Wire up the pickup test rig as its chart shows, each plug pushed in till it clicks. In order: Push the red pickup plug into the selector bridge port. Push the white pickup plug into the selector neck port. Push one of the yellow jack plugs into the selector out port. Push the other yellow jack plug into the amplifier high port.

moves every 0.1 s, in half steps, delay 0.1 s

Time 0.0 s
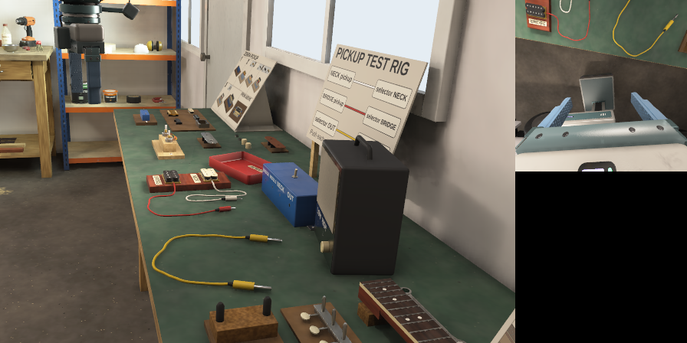C518 R423546488500600500552500415110e342464460

hold
B505500500
B518500500
B535500500
B548500500
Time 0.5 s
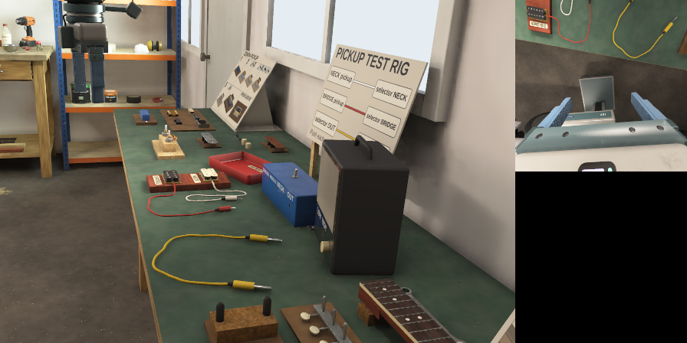C518 R426545489501600500552500415110e344464462

B554500500
B552500500
B543500500
B528500500
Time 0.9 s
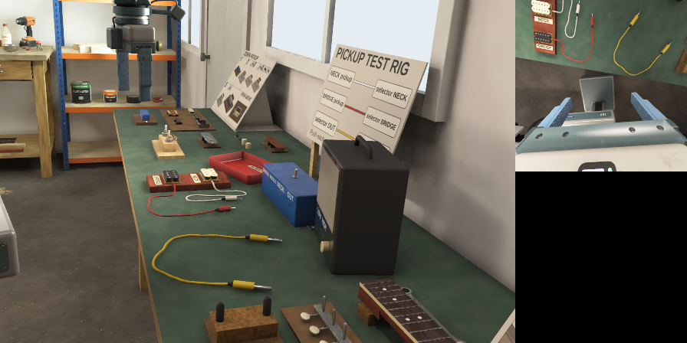C518 R445546501500600500552500415110e362464472

hold
hold
hold
hold
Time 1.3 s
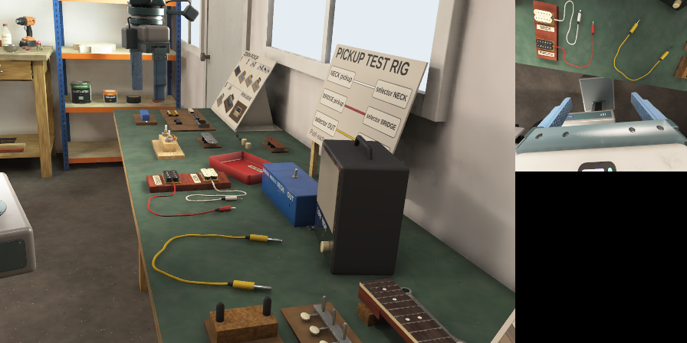C518 R448546503500600500552500415110e368464476

hold
hold
R507514505500500498495
R520530515503502496483
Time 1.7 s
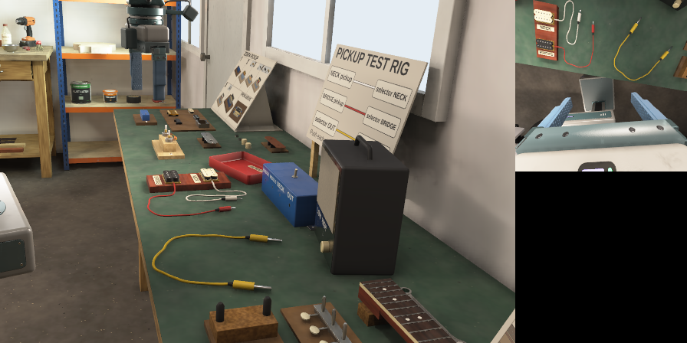C518 R449546503500600500552500415110e368464476

R532550528503504494500
R541564535505504493486
R548578541506506491500
R553586544506506489487
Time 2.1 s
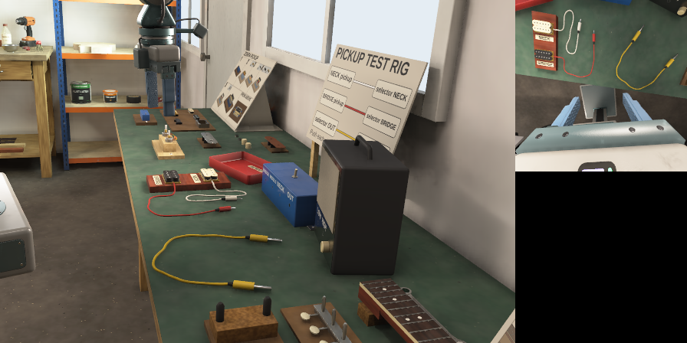C518 R455557509504600503550500413079e375465478

R555588546506506489500
R553588545506506487486
R553588544506506487500
R554588542506506487487
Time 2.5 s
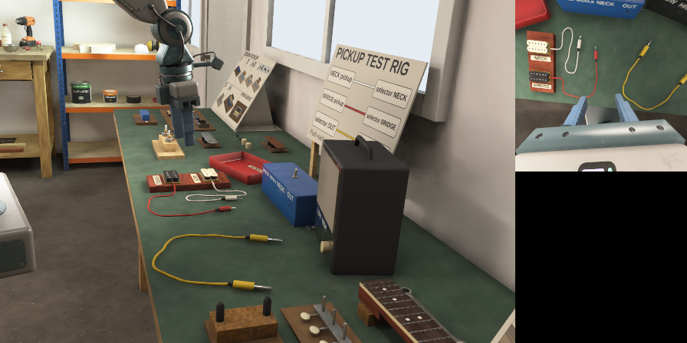C518 R466575518512599506546500411052e390468482

R555586544506506489500
R553584544506506489491
R546572538506506489500
R537558531506504491500
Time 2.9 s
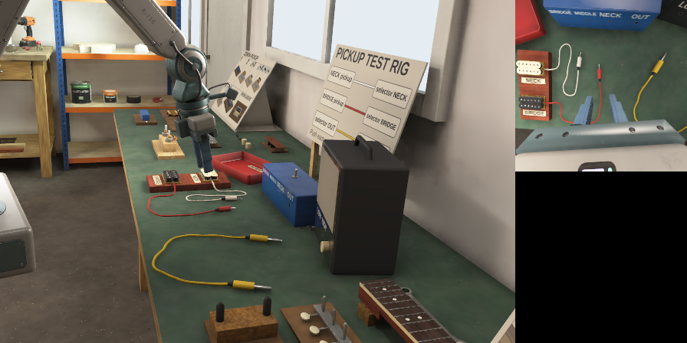C518 R477592527519598509542500409030e406475489

R527538521503504492500
R516524513
R507510505
R502502500500500498503
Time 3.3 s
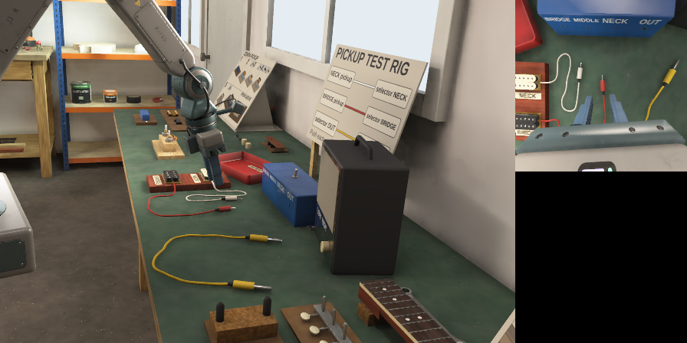C518 R482599531523597510540500409030e413480494

hold
R500500500500500500495
hold
hold
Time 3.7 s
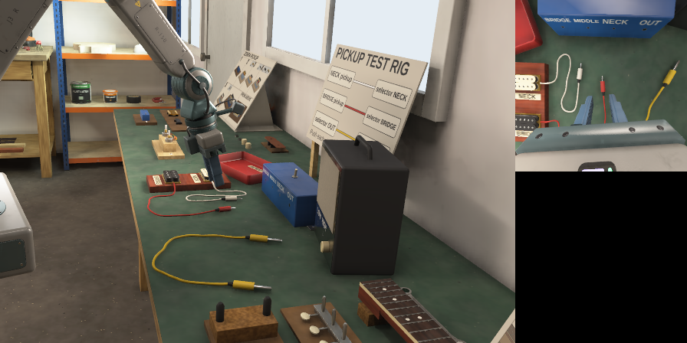C518 R482599531524597510540500409028e414480494

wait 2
R504518501
R510538502500500500496
R516560501
R520568501500502500495
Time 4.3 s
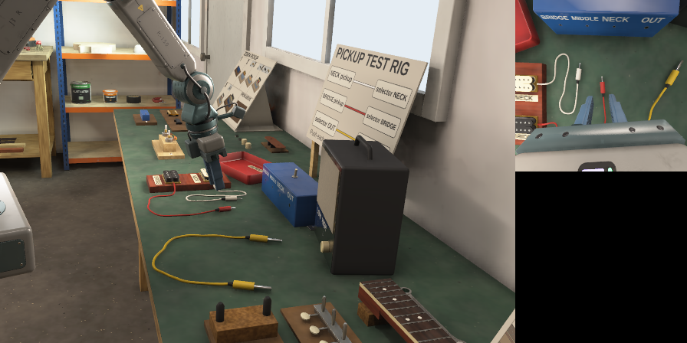C518 R483603531524597510540500409028e416482495

R518562501
R513546504
R506526503
R502510502
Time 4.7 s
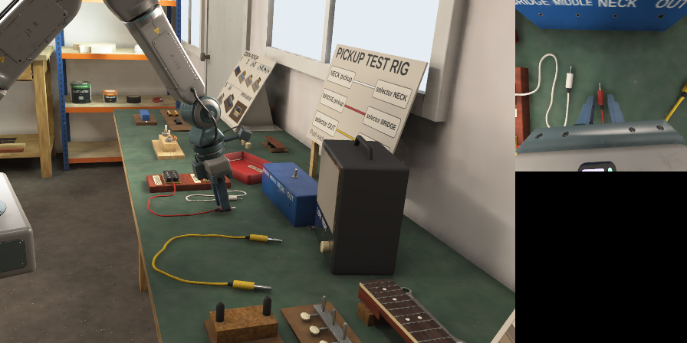C518 R486615531524597510539500408023e424489499

hold
hold
R500500500500500500477
hold
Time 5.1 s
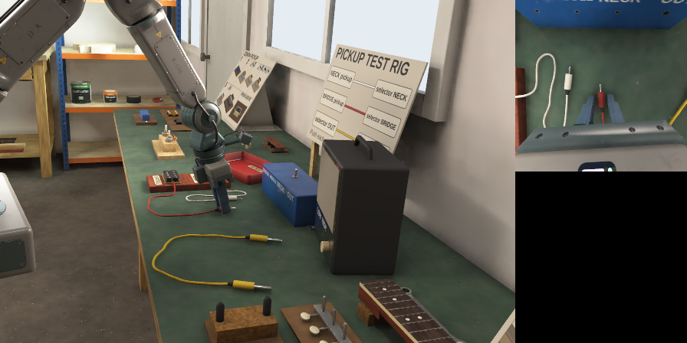C518 R486616532524597510540500408023e425490500

hold
hold
R500496500
R500482500
R501466504
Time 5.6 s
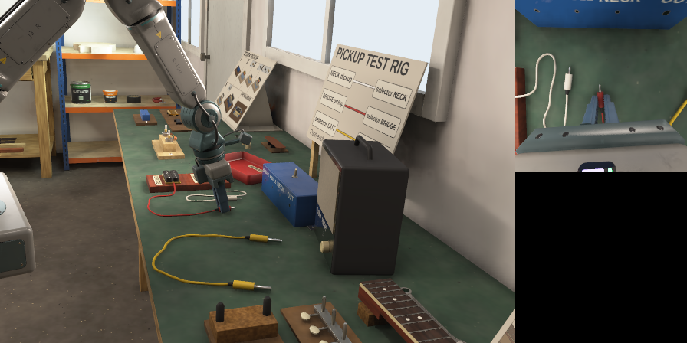C518 R486616532524597510540500408011e425490500

R505448519500502500500
R510438538500504500500
R518440564500506500500
R524452583500508500500
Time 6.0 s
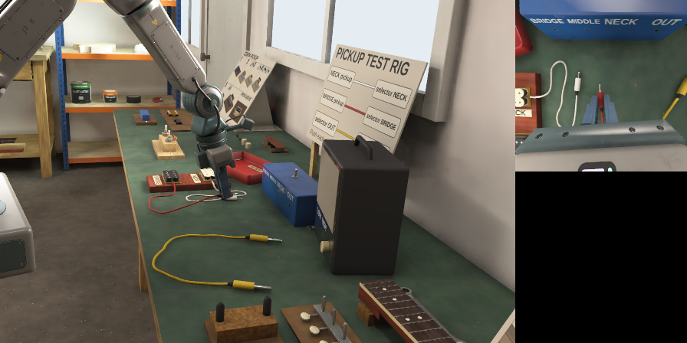C518 R487607535524597510538500408011e420486500

R527486592500510500500
R527516590500510500500
R526534573500508500500
R527532553502508498500
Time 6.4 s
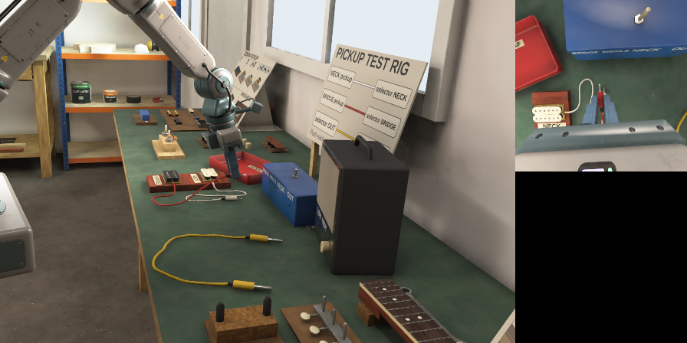C518 R492603553524597508532500405011e421491510

R526522529
R522510512
R511502504500500500500
R504500501
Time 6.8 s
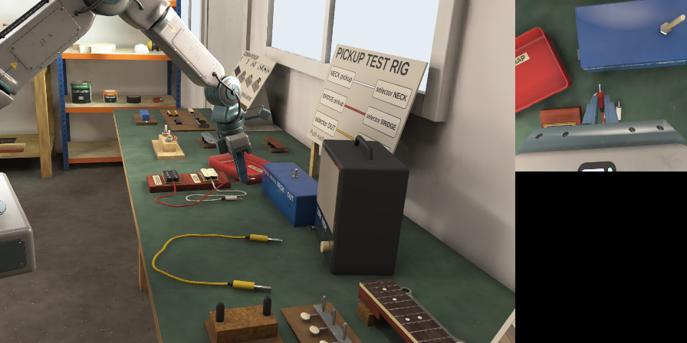C518 R498608560525597508529500404011e425498515

hold
hold
R506500499
R512502498
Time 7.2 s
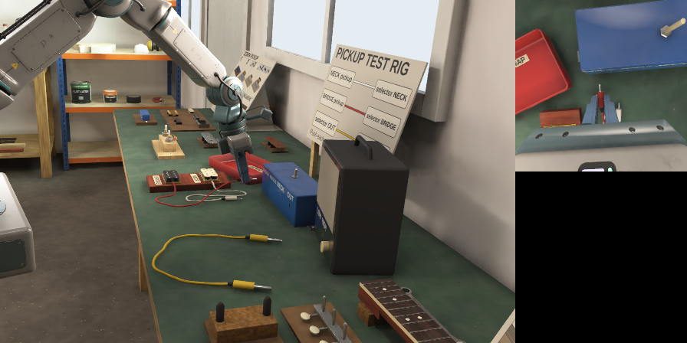C518 R498608560525597508529500404011e425498516

R514502498
R514500498
R514498498
R516500499
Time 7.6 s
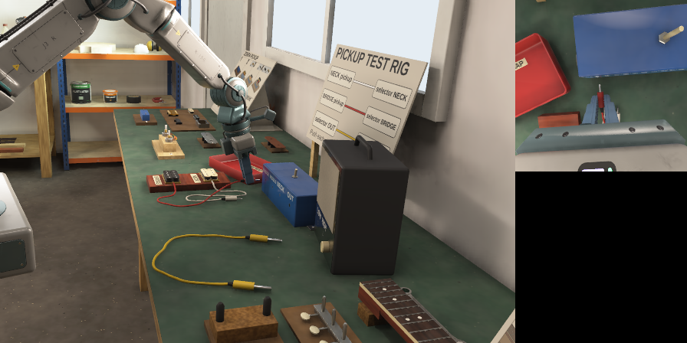C518 R501608560525597508529500404011e427500515

R518500503
R519500507
R523500508
R525500506
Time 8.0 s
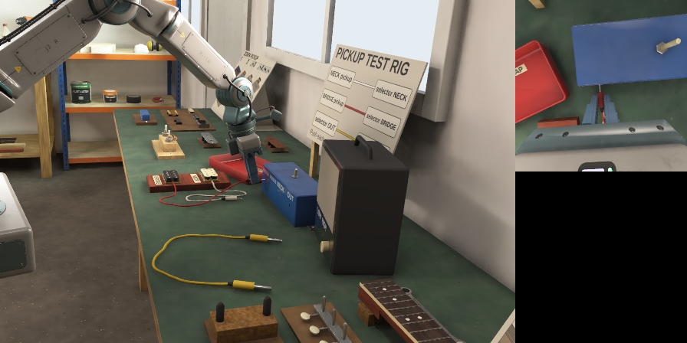C518 R504608561525597508529500404011e429502515

R527500507
R525500506
R523500506
hold
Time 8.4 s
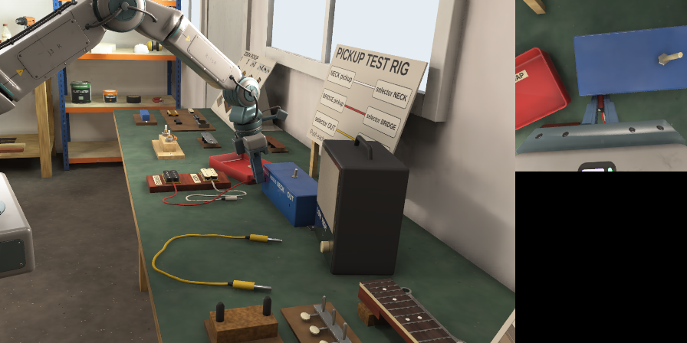C518 R507608562523597507529500404011e431505516

hold
R508500501
R502500498501500496515
R500500498501500496500
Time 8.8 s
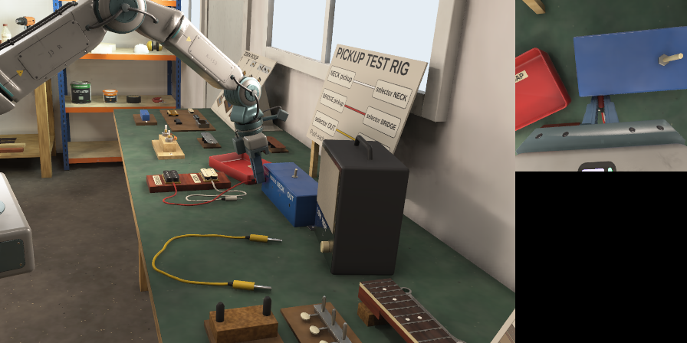C518 R507608562523597507529500404011e431505516

hold
hold
R498496500
R494484499
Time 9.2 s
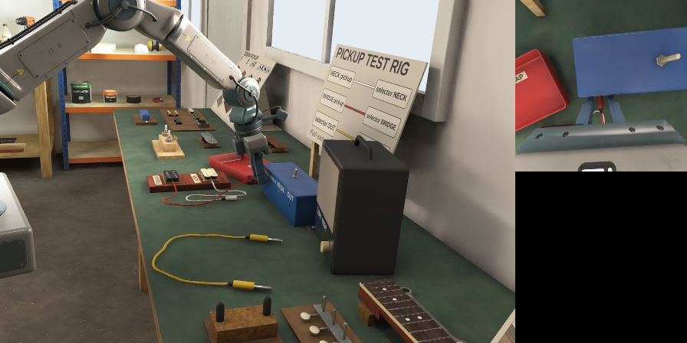C518 R508608561525597507529500404026e431504516

R488470496
R470462483500502500500
R450464469500506500505
R430476458500508500500
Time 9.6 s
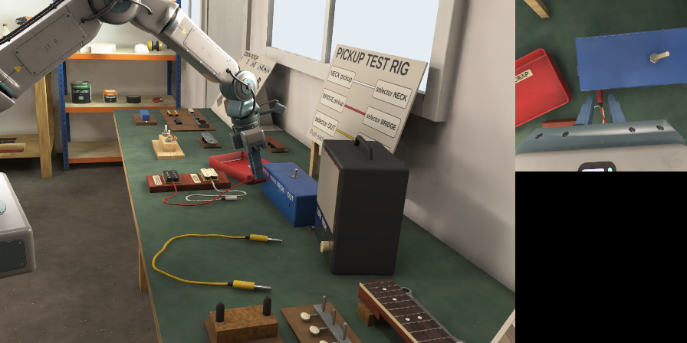C518 R505603560525597507528500404026e427500515

R421488450500510500496
R429498452500510500500
R444498462500508502500
R464498476
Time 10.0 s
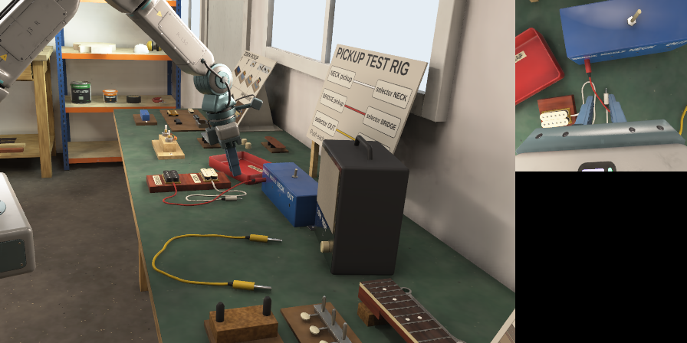C518 R490600551526596506522500403027e417488510

R478498484500502502500
R489500492
R496500497500502500504
hold
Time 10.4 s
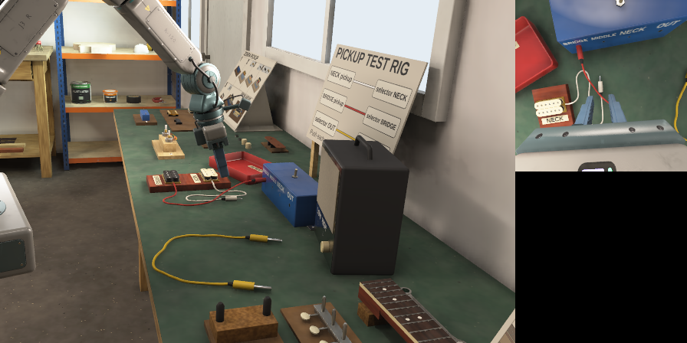C518 R485600547525597506520500402027e413485509

R500500500500500500497
R500500500
hold
hold
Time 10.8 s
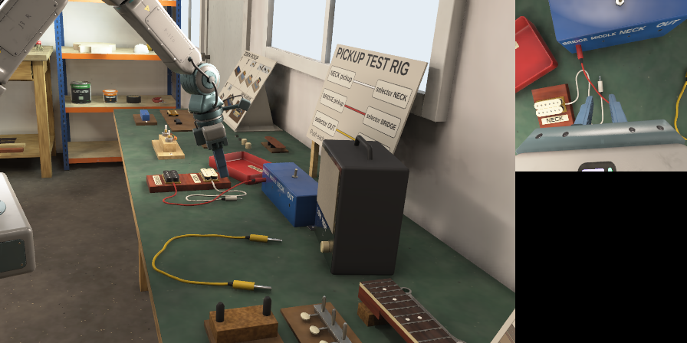C518 R485600547525597506520500402028e413485509

hold
R514510498
R531520499500502500494
R551536498
R555546501500502500500
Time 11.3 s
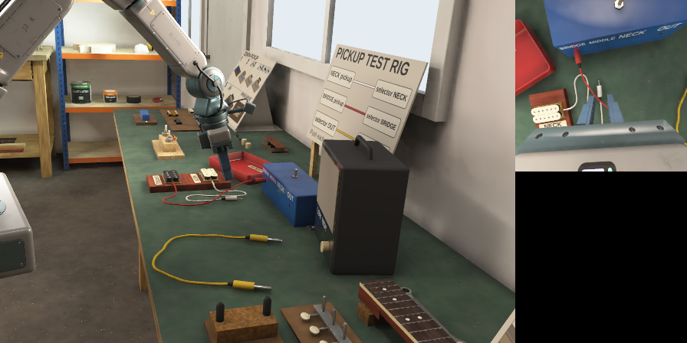C518 R489602547525597505519500402022e416487509

R538554502
R513552506
R490540509
R478528509
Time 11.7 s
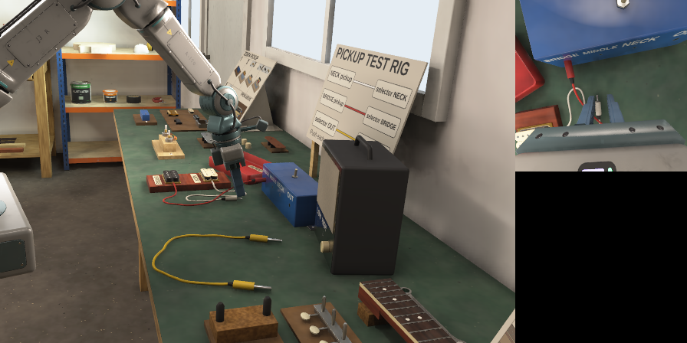C518 R495613548525597505518500402022e424495512

R471518503
R472510499
R482504499
R494504499
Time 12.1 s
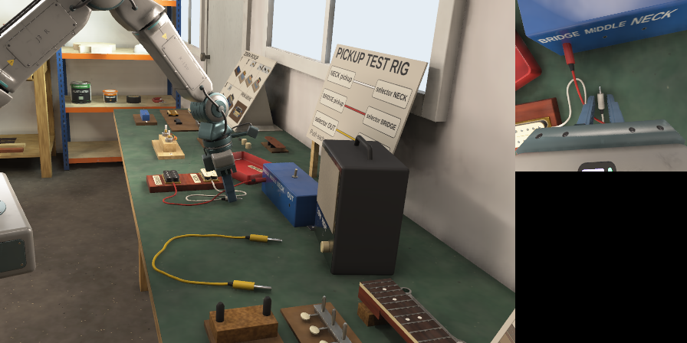C518 R490616549525597505519500402022e423496515

hold
hold
R500498500498500500478
hold
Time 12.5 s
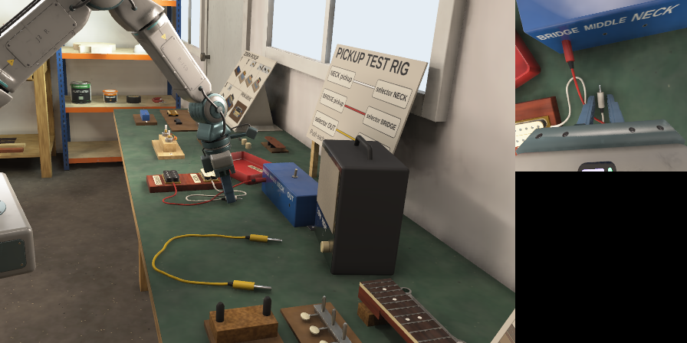C518 R490616549525597505519500402022e422495515

R500500500500500500500
hold
R500498500
R503482496
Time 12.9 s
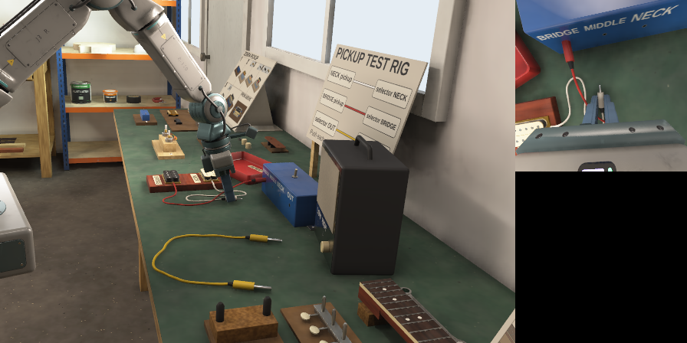C518 R490616549526597505518500402010e422495515

R510464491
R524442478500498500500e496476461
R537436464500496500500e503476448
R552450446500492500500
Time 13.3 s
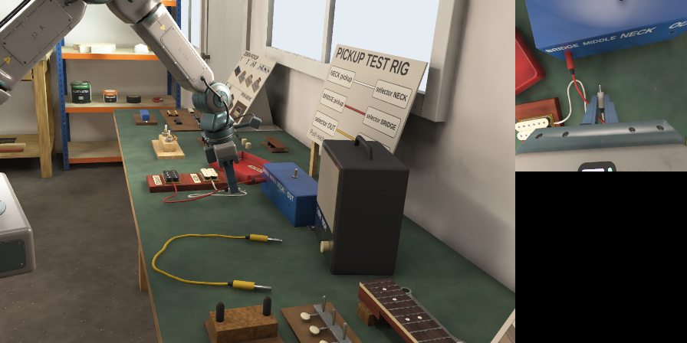C518 R493608546526597505519500402010e421493512

R560476435500488500500
R562506444500488500500
R555526463500490500500
R539526484500494500500
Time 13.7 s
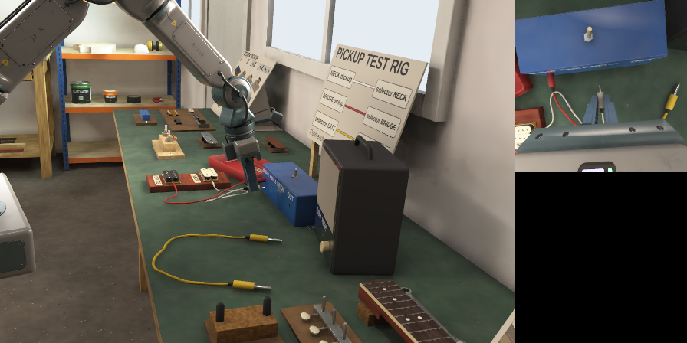C518 R504605534525597507527500404010e426492501

R527516498
R514504502
hold
hold
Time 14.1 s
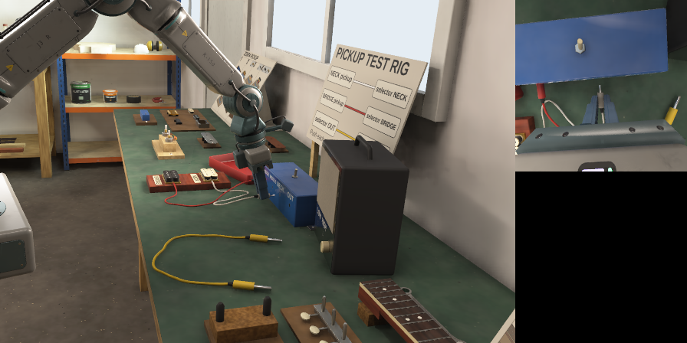C518 R509608534525597507528500404010e432497500

hold
R508498503
R515498505
R519500507
R519500505
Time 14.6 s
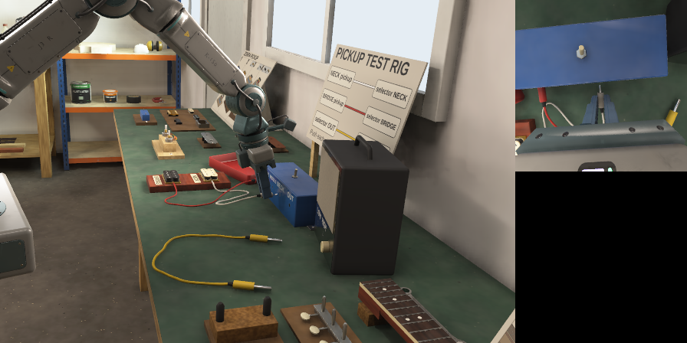C518 R511607534525597507528500404010e432498500

R523500508
R527500509
R527498509
R525498508
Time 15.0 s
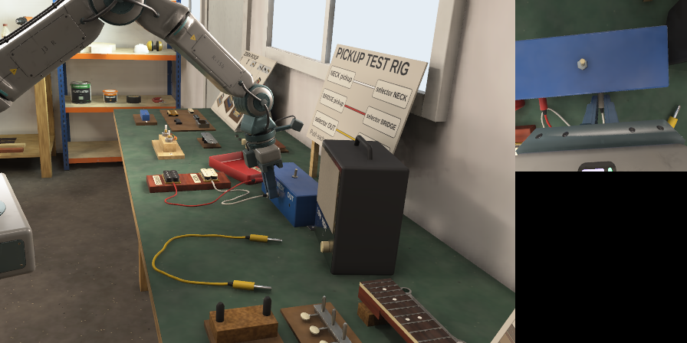C518 R515608535524597507528500404010e435501501

R521498508
hold
hold
R510498504
R504498503503498494516
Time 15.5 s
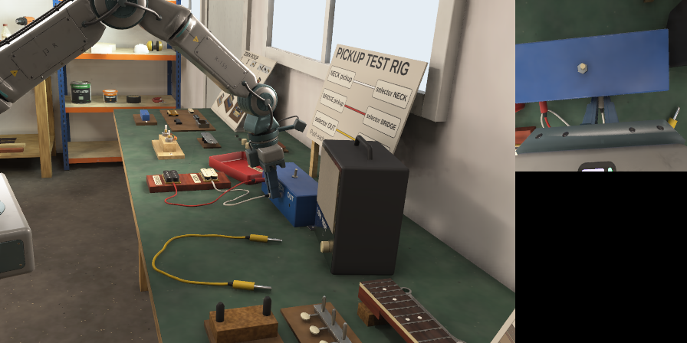C518 R516608536522597506528500404010e436502501

R502498502
hold
hold
R500496498
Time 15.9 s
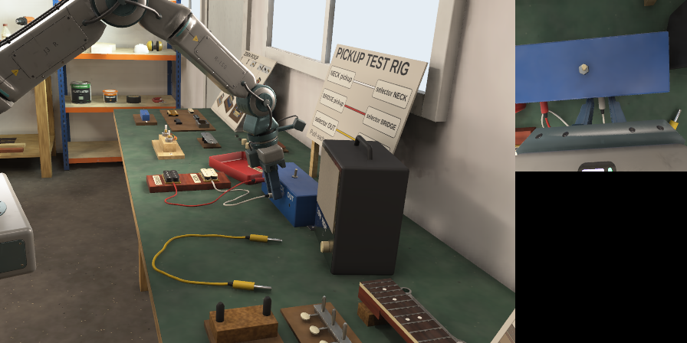C518 R516608536524597507529500404026e436501501

R497482495
R490464488500504498500
R478460462501512496500
R469468432501520492505
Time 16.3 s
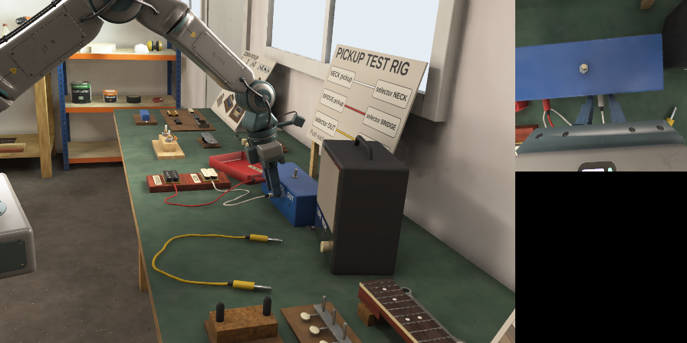C518 R515604535525596507528500404026e434499500

R463482405502528490500
R461492392502532488500
R460498390502532488500
R461500392500532490500
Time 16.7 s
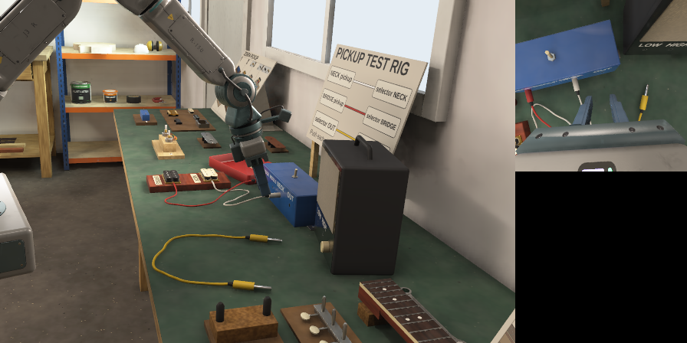C518 R508600518533594504511500401031e424488495

R465500405500528490500
R471500422499524492500
R479500446499516494500
R487500467498510498500
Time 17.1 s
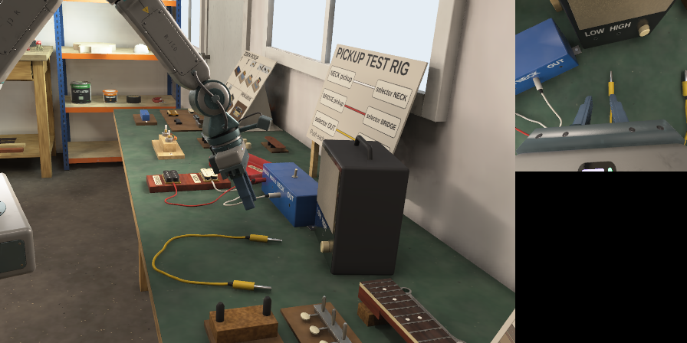C518 R501600498540592497491501400031e417482492

R494500485
hold
hold
hold
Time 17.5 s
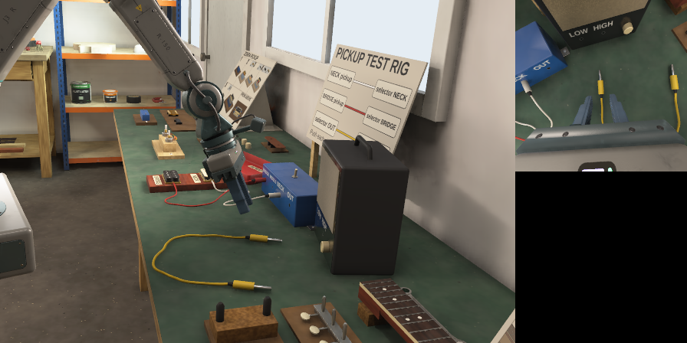C518 R500599494540591495487500401031e416481492

R508518499500500500503
R516538499500502500496
R527558498500502502500
R531566499500502502500
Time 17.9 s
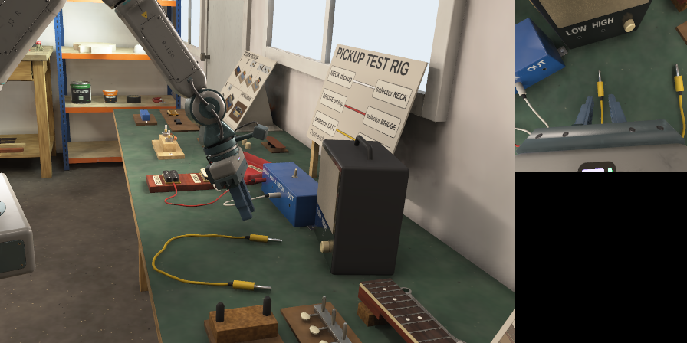C518 R502604494540591494486500401027e419484493

R525560496502502502500
R518544499
R511522498
R504510501500500500503
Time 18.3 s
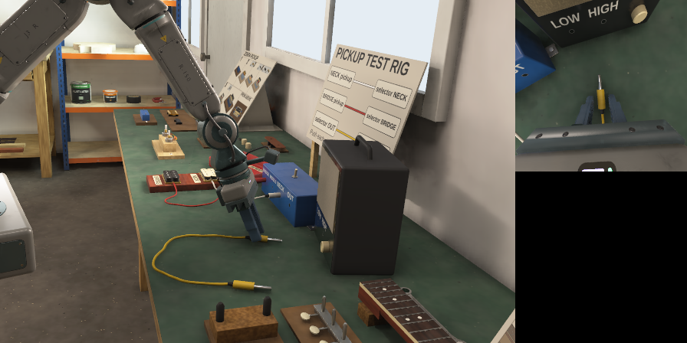C518 R507615493539592495485500401027e428492494

hold
R500500500500500500496
R500500500500500500470
hold
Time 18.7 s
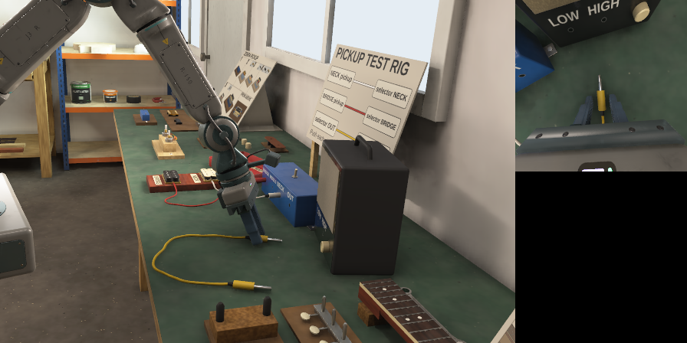C518 R507616493539592494485500401016e430493494

hold
hold
R500496500
R500482502
R499464506500496500500
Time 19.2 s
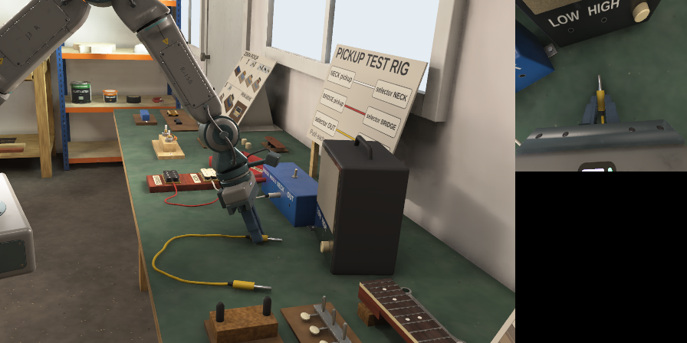C518 R507616493539592494485500401013e429493494

R499446520500488500500
R500438538500480500500
R502444557500472500500
R501462567500466500500
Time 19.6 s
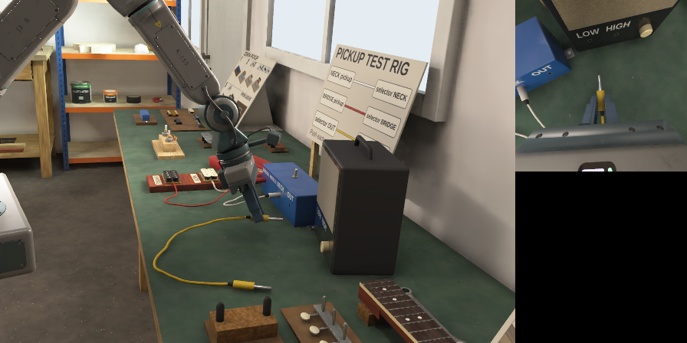C518 R507605499539592498495500400013e424487492

R499490565500462500500
R496516560500464500500
R502528551500470500500
R507530544500476500500
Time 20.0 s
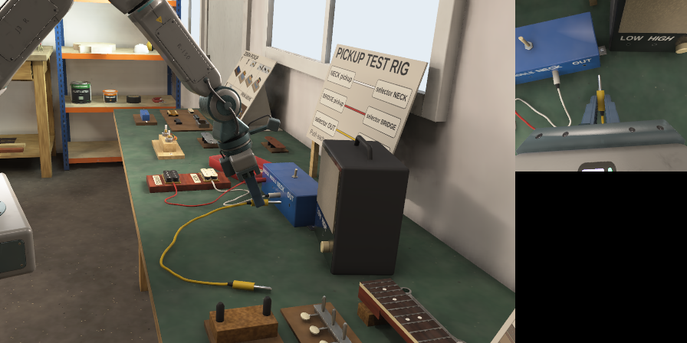C518 R506604512538592508520500402013e424486490

R514520527500484500500
R516512513
R513504506
hold
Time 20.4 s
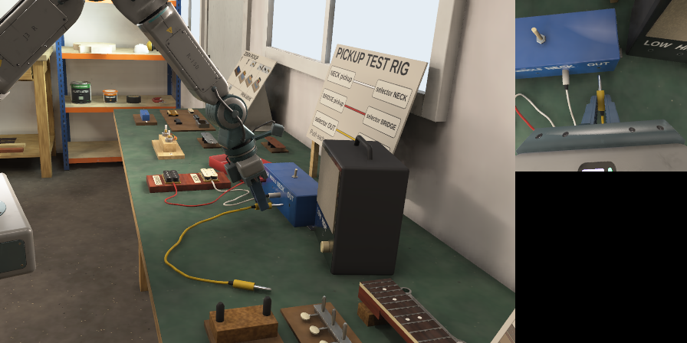C518 R509608517537592511529500404013e429490489

hold
hold
hold
R506500501
R514500502
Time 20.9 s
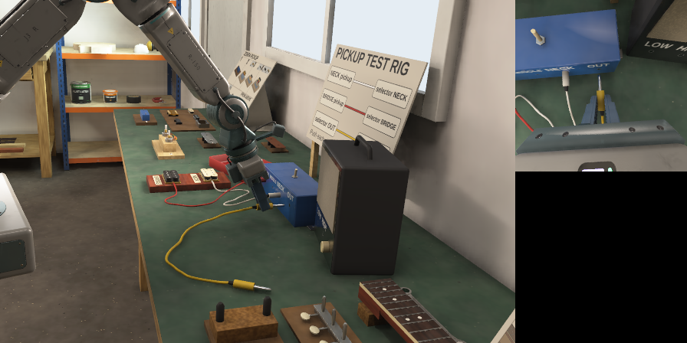C518 R509608517538592511529500404013e429491490

R520500503
R522500504
R525500506
R527500507
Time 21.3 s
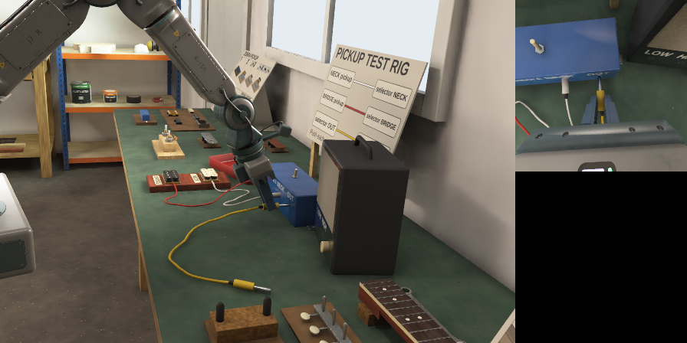C518 R513608518537592511529500404013e431493490

R529500507
R531498507
R529498507
R531498507
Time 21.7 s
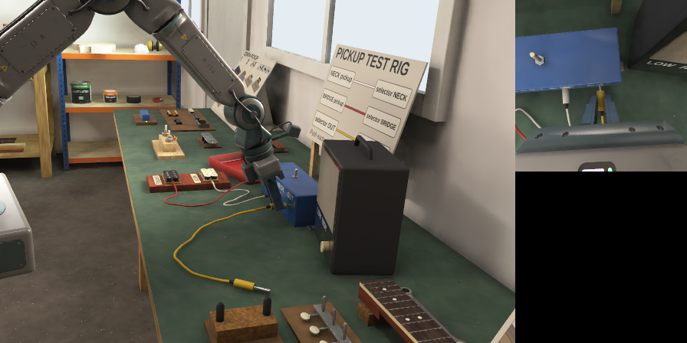C518 R518608519536593511529500404013e434496490

hold
R514498502
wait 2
R508498501
R504498501501500496516
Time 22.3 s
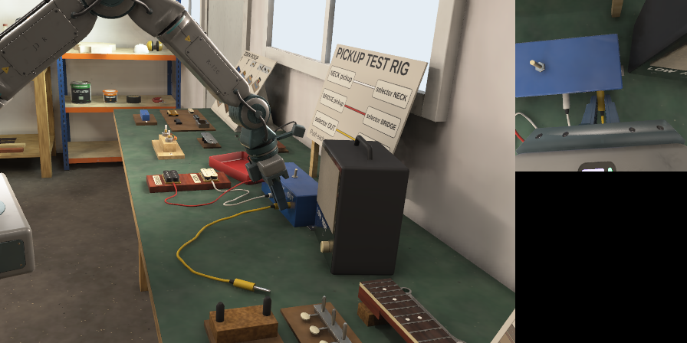C518 R519608520536593511529500404013e435497490

hold
hold
hold
R498498500
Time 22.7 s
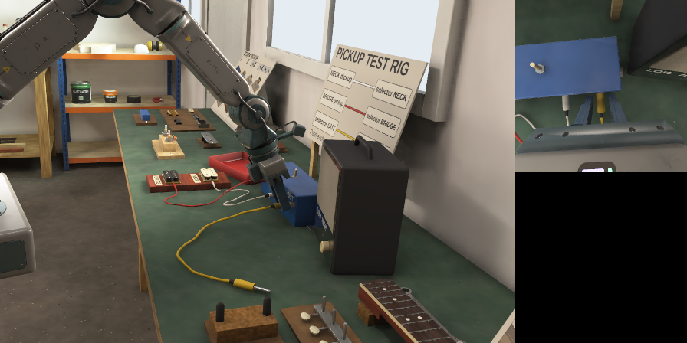C518 R520608520537592511529500404029e435497490

R494484497
R489468490500502500500
R481460466500508500500
R476466439500516500500
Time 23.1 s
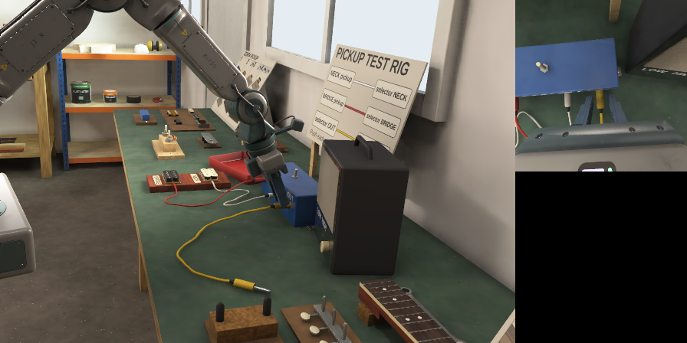C518 R519604519537592511528500404029e433495490

R470480414500524500500
R466492399500530500504
R465498393500530500500
R466498391500530500497
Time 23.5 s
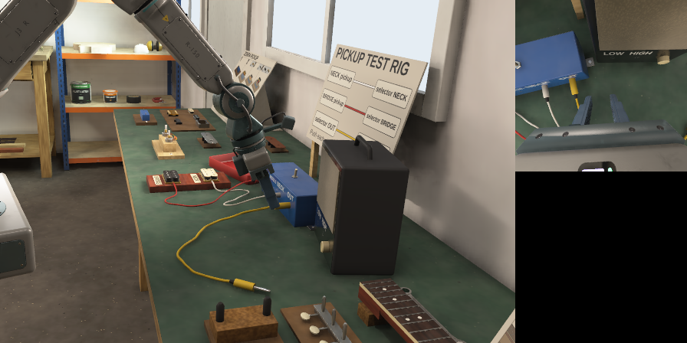C518 R513600501539592504511500401033e426488485

R466498391500530500500
R465500393500530500500
R465500393500530500500
R466500391500532502500
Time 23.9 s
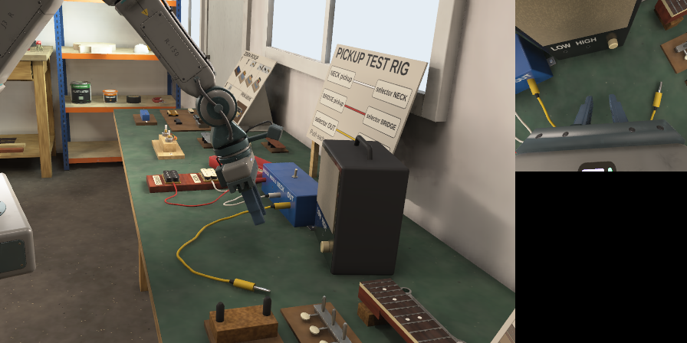C518 R506600479539592496490500401030e421483480

R465500393500530500500
R466500399500528500500
R472500412500526500500
R479500430500520502500
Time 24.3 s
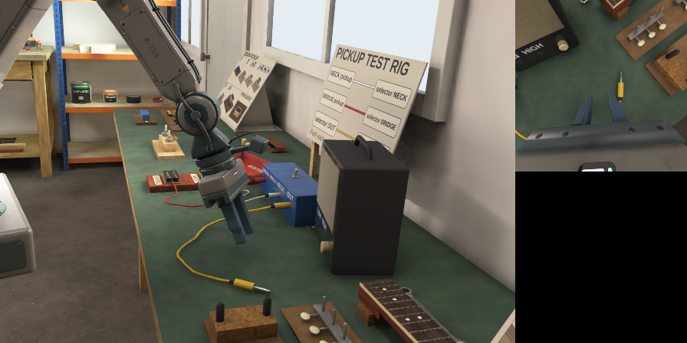C518 R499600458538592489470501405030e418481475

R486500453500514500500
R491500470500508500500
R494500487
hold
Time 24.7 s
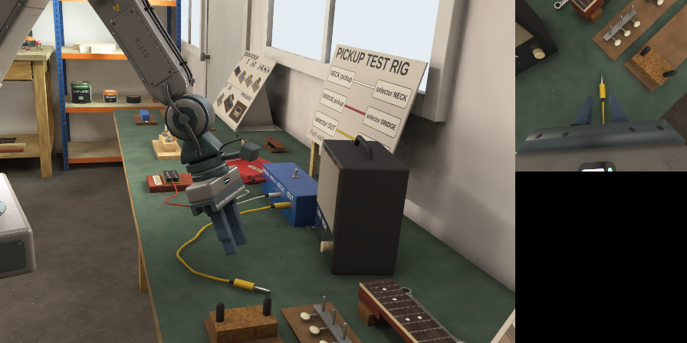C518 R496600448536592485461501408030e417480472

hold
hold
R504518499498502500503
R507538497498502500497
R512558498498502500500
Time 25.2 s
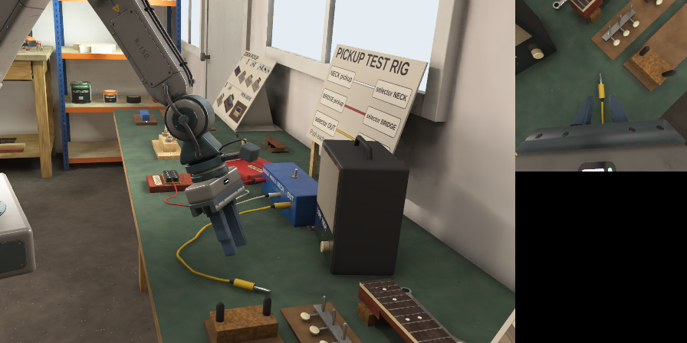C518 R496601448536592485461500408033e418481472

R515564494500502498500
R515558492500502498500
R513544492
R509524497
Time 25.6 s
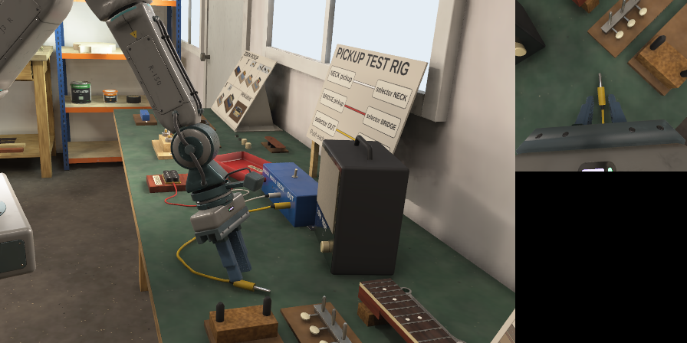C518 R499613447537592484459500409027e427488472

R504510501500500500503
hold
hold
R500498500500500500470
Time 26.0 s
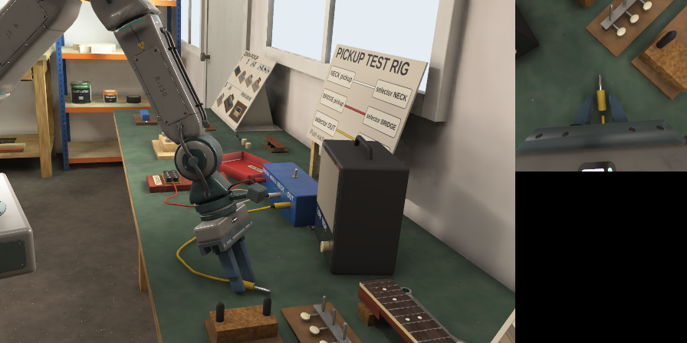C518 R500616447537592484459500409030e430490472

hold
hold
hold
R500498500
R502482500
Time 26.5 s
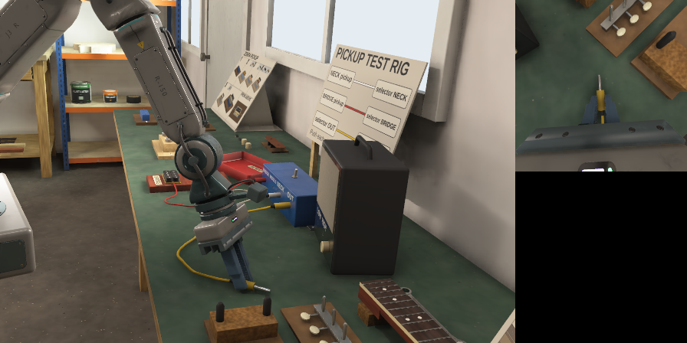C518 R500616447537592484459500409013e430490472

R503462505500498500500
R511444520500490500500
R519436542500482500500
R532438564500474500500
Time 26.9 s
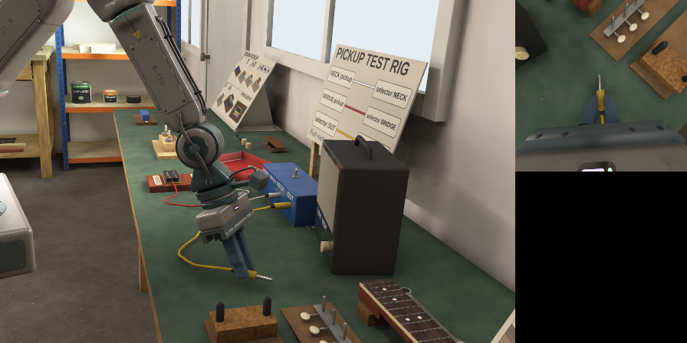C518 R501609448537592485462500408013e426487472

R541448584500468500500e484486499
R547468595500466502500
R548488597500470502500
R548510597502472500500
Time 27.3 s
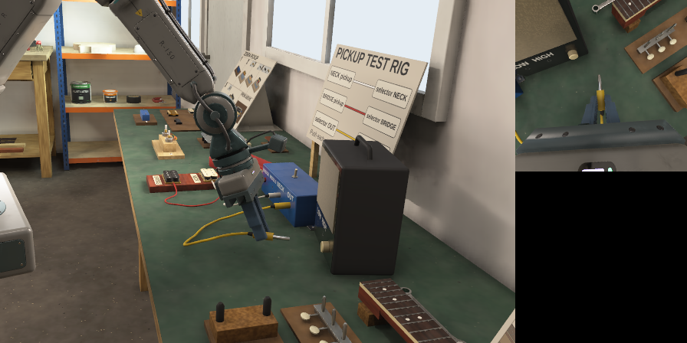C518 R509599464539592492481500402013e423484473

R549524592502472500500
R547536569500476500500
R541538545500482500500
R529532519500490498500
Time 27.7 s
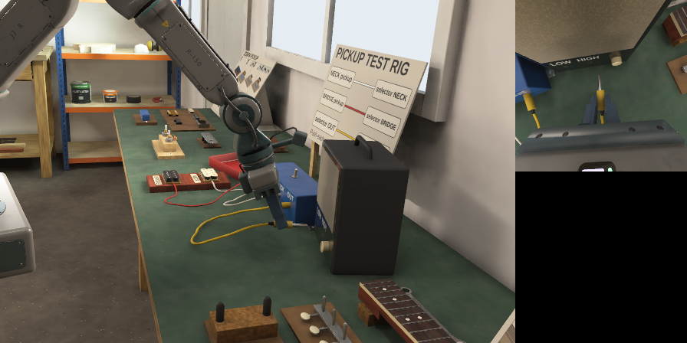C518 R519603482539592500500500400013e430490476

R518520499500496498500
R509508493
hold
hold
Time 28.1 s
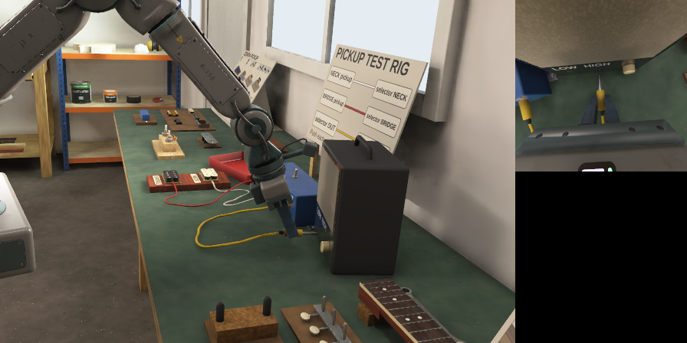C518 R523608484539592502505500400013e435495475

R500500500
hold
R504500501
R511500504
R517502505
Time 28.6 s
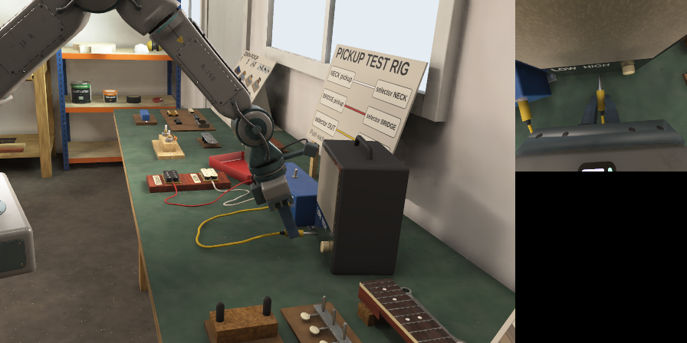C518 R524608484540592502505500400013e435495475

R522502504
R522500502
R528498503
R534502502
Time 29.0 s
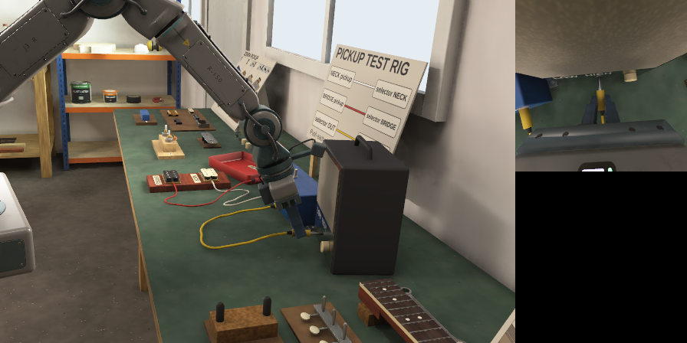C518 R527608484539592502505500400013e437497476

R532502501
R528502503
R532502503
R528502503
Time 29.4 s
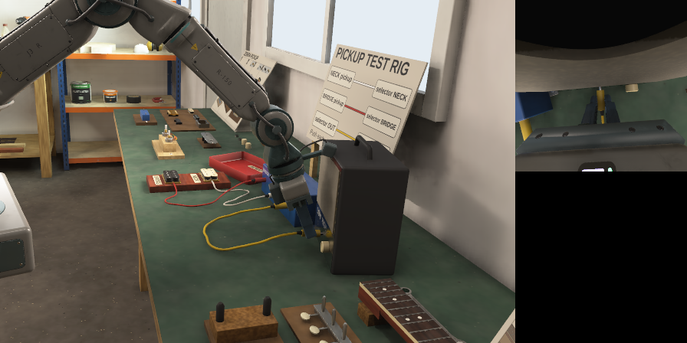C518 R532608485539592502505500400013e440500476

hold
hold
R508502501
R504502501500500498516
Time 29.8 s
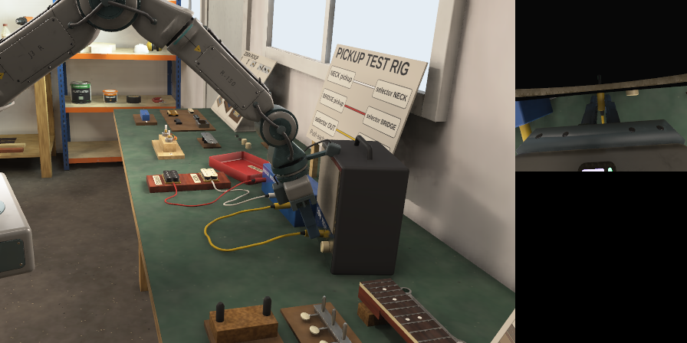C518 R534608485538592501505500400013e441502476

R502502500
hold
R498498500
R498496500
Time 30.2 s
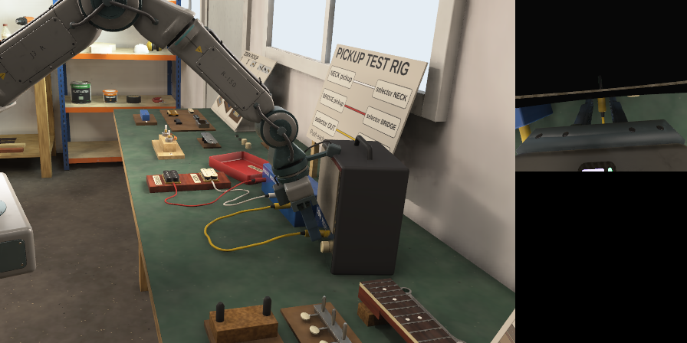C518 R534608485539592502505500400029e441502476

R490486500
R482468499500500500506
R472444497
R466426498500500500513
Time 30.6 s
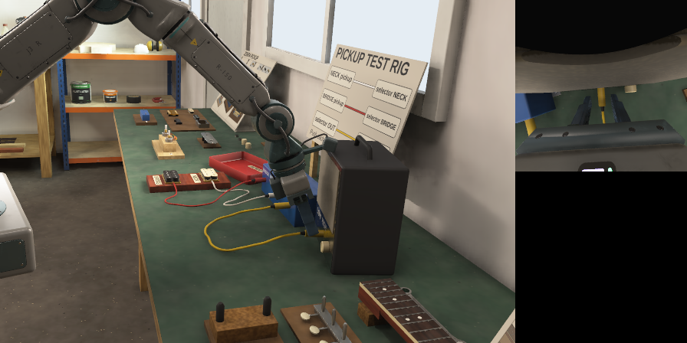C518 R532604485539592502505500400035e439499476

R462412498
R464404498500500500509
R470414499
R478432500
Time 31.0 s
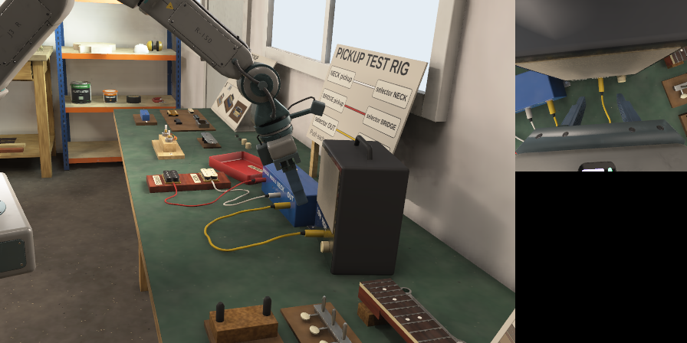C518 R524586484540592502505500400057e428488475

R486456500
R492474499
R496490499
R500496502502500500505
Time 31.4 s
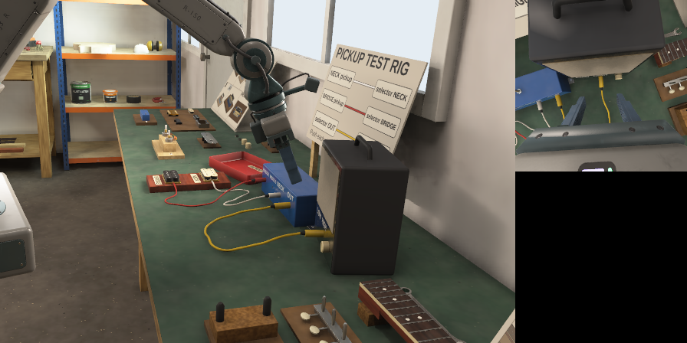C518 R521578484539592502505500400057e421482474

hold
R500500500500500500497
hold
R500500500
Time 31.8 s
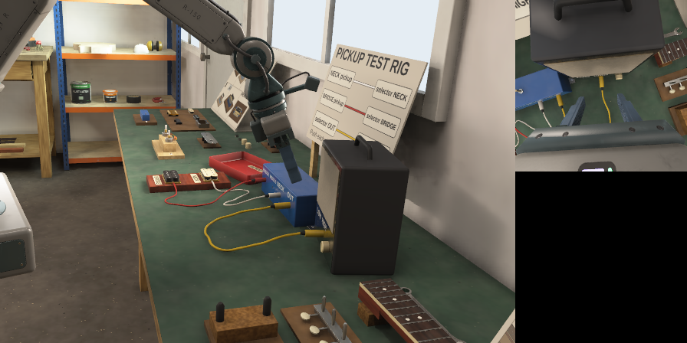C518 R521577484539592502505500400060e421482474

hold
hold
hold
hold
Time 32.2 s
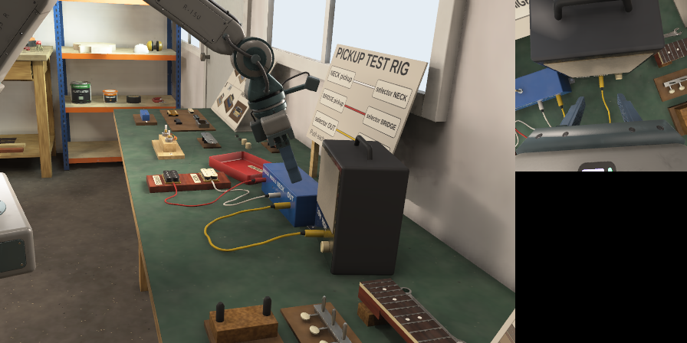C518 R522577484539592502505500400060e421482474

hold
hold
hold
hold
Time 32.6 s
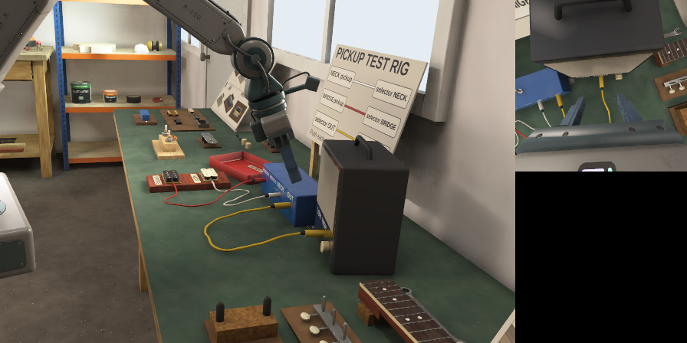C518 R522577484539592502505500400060e421482474

done
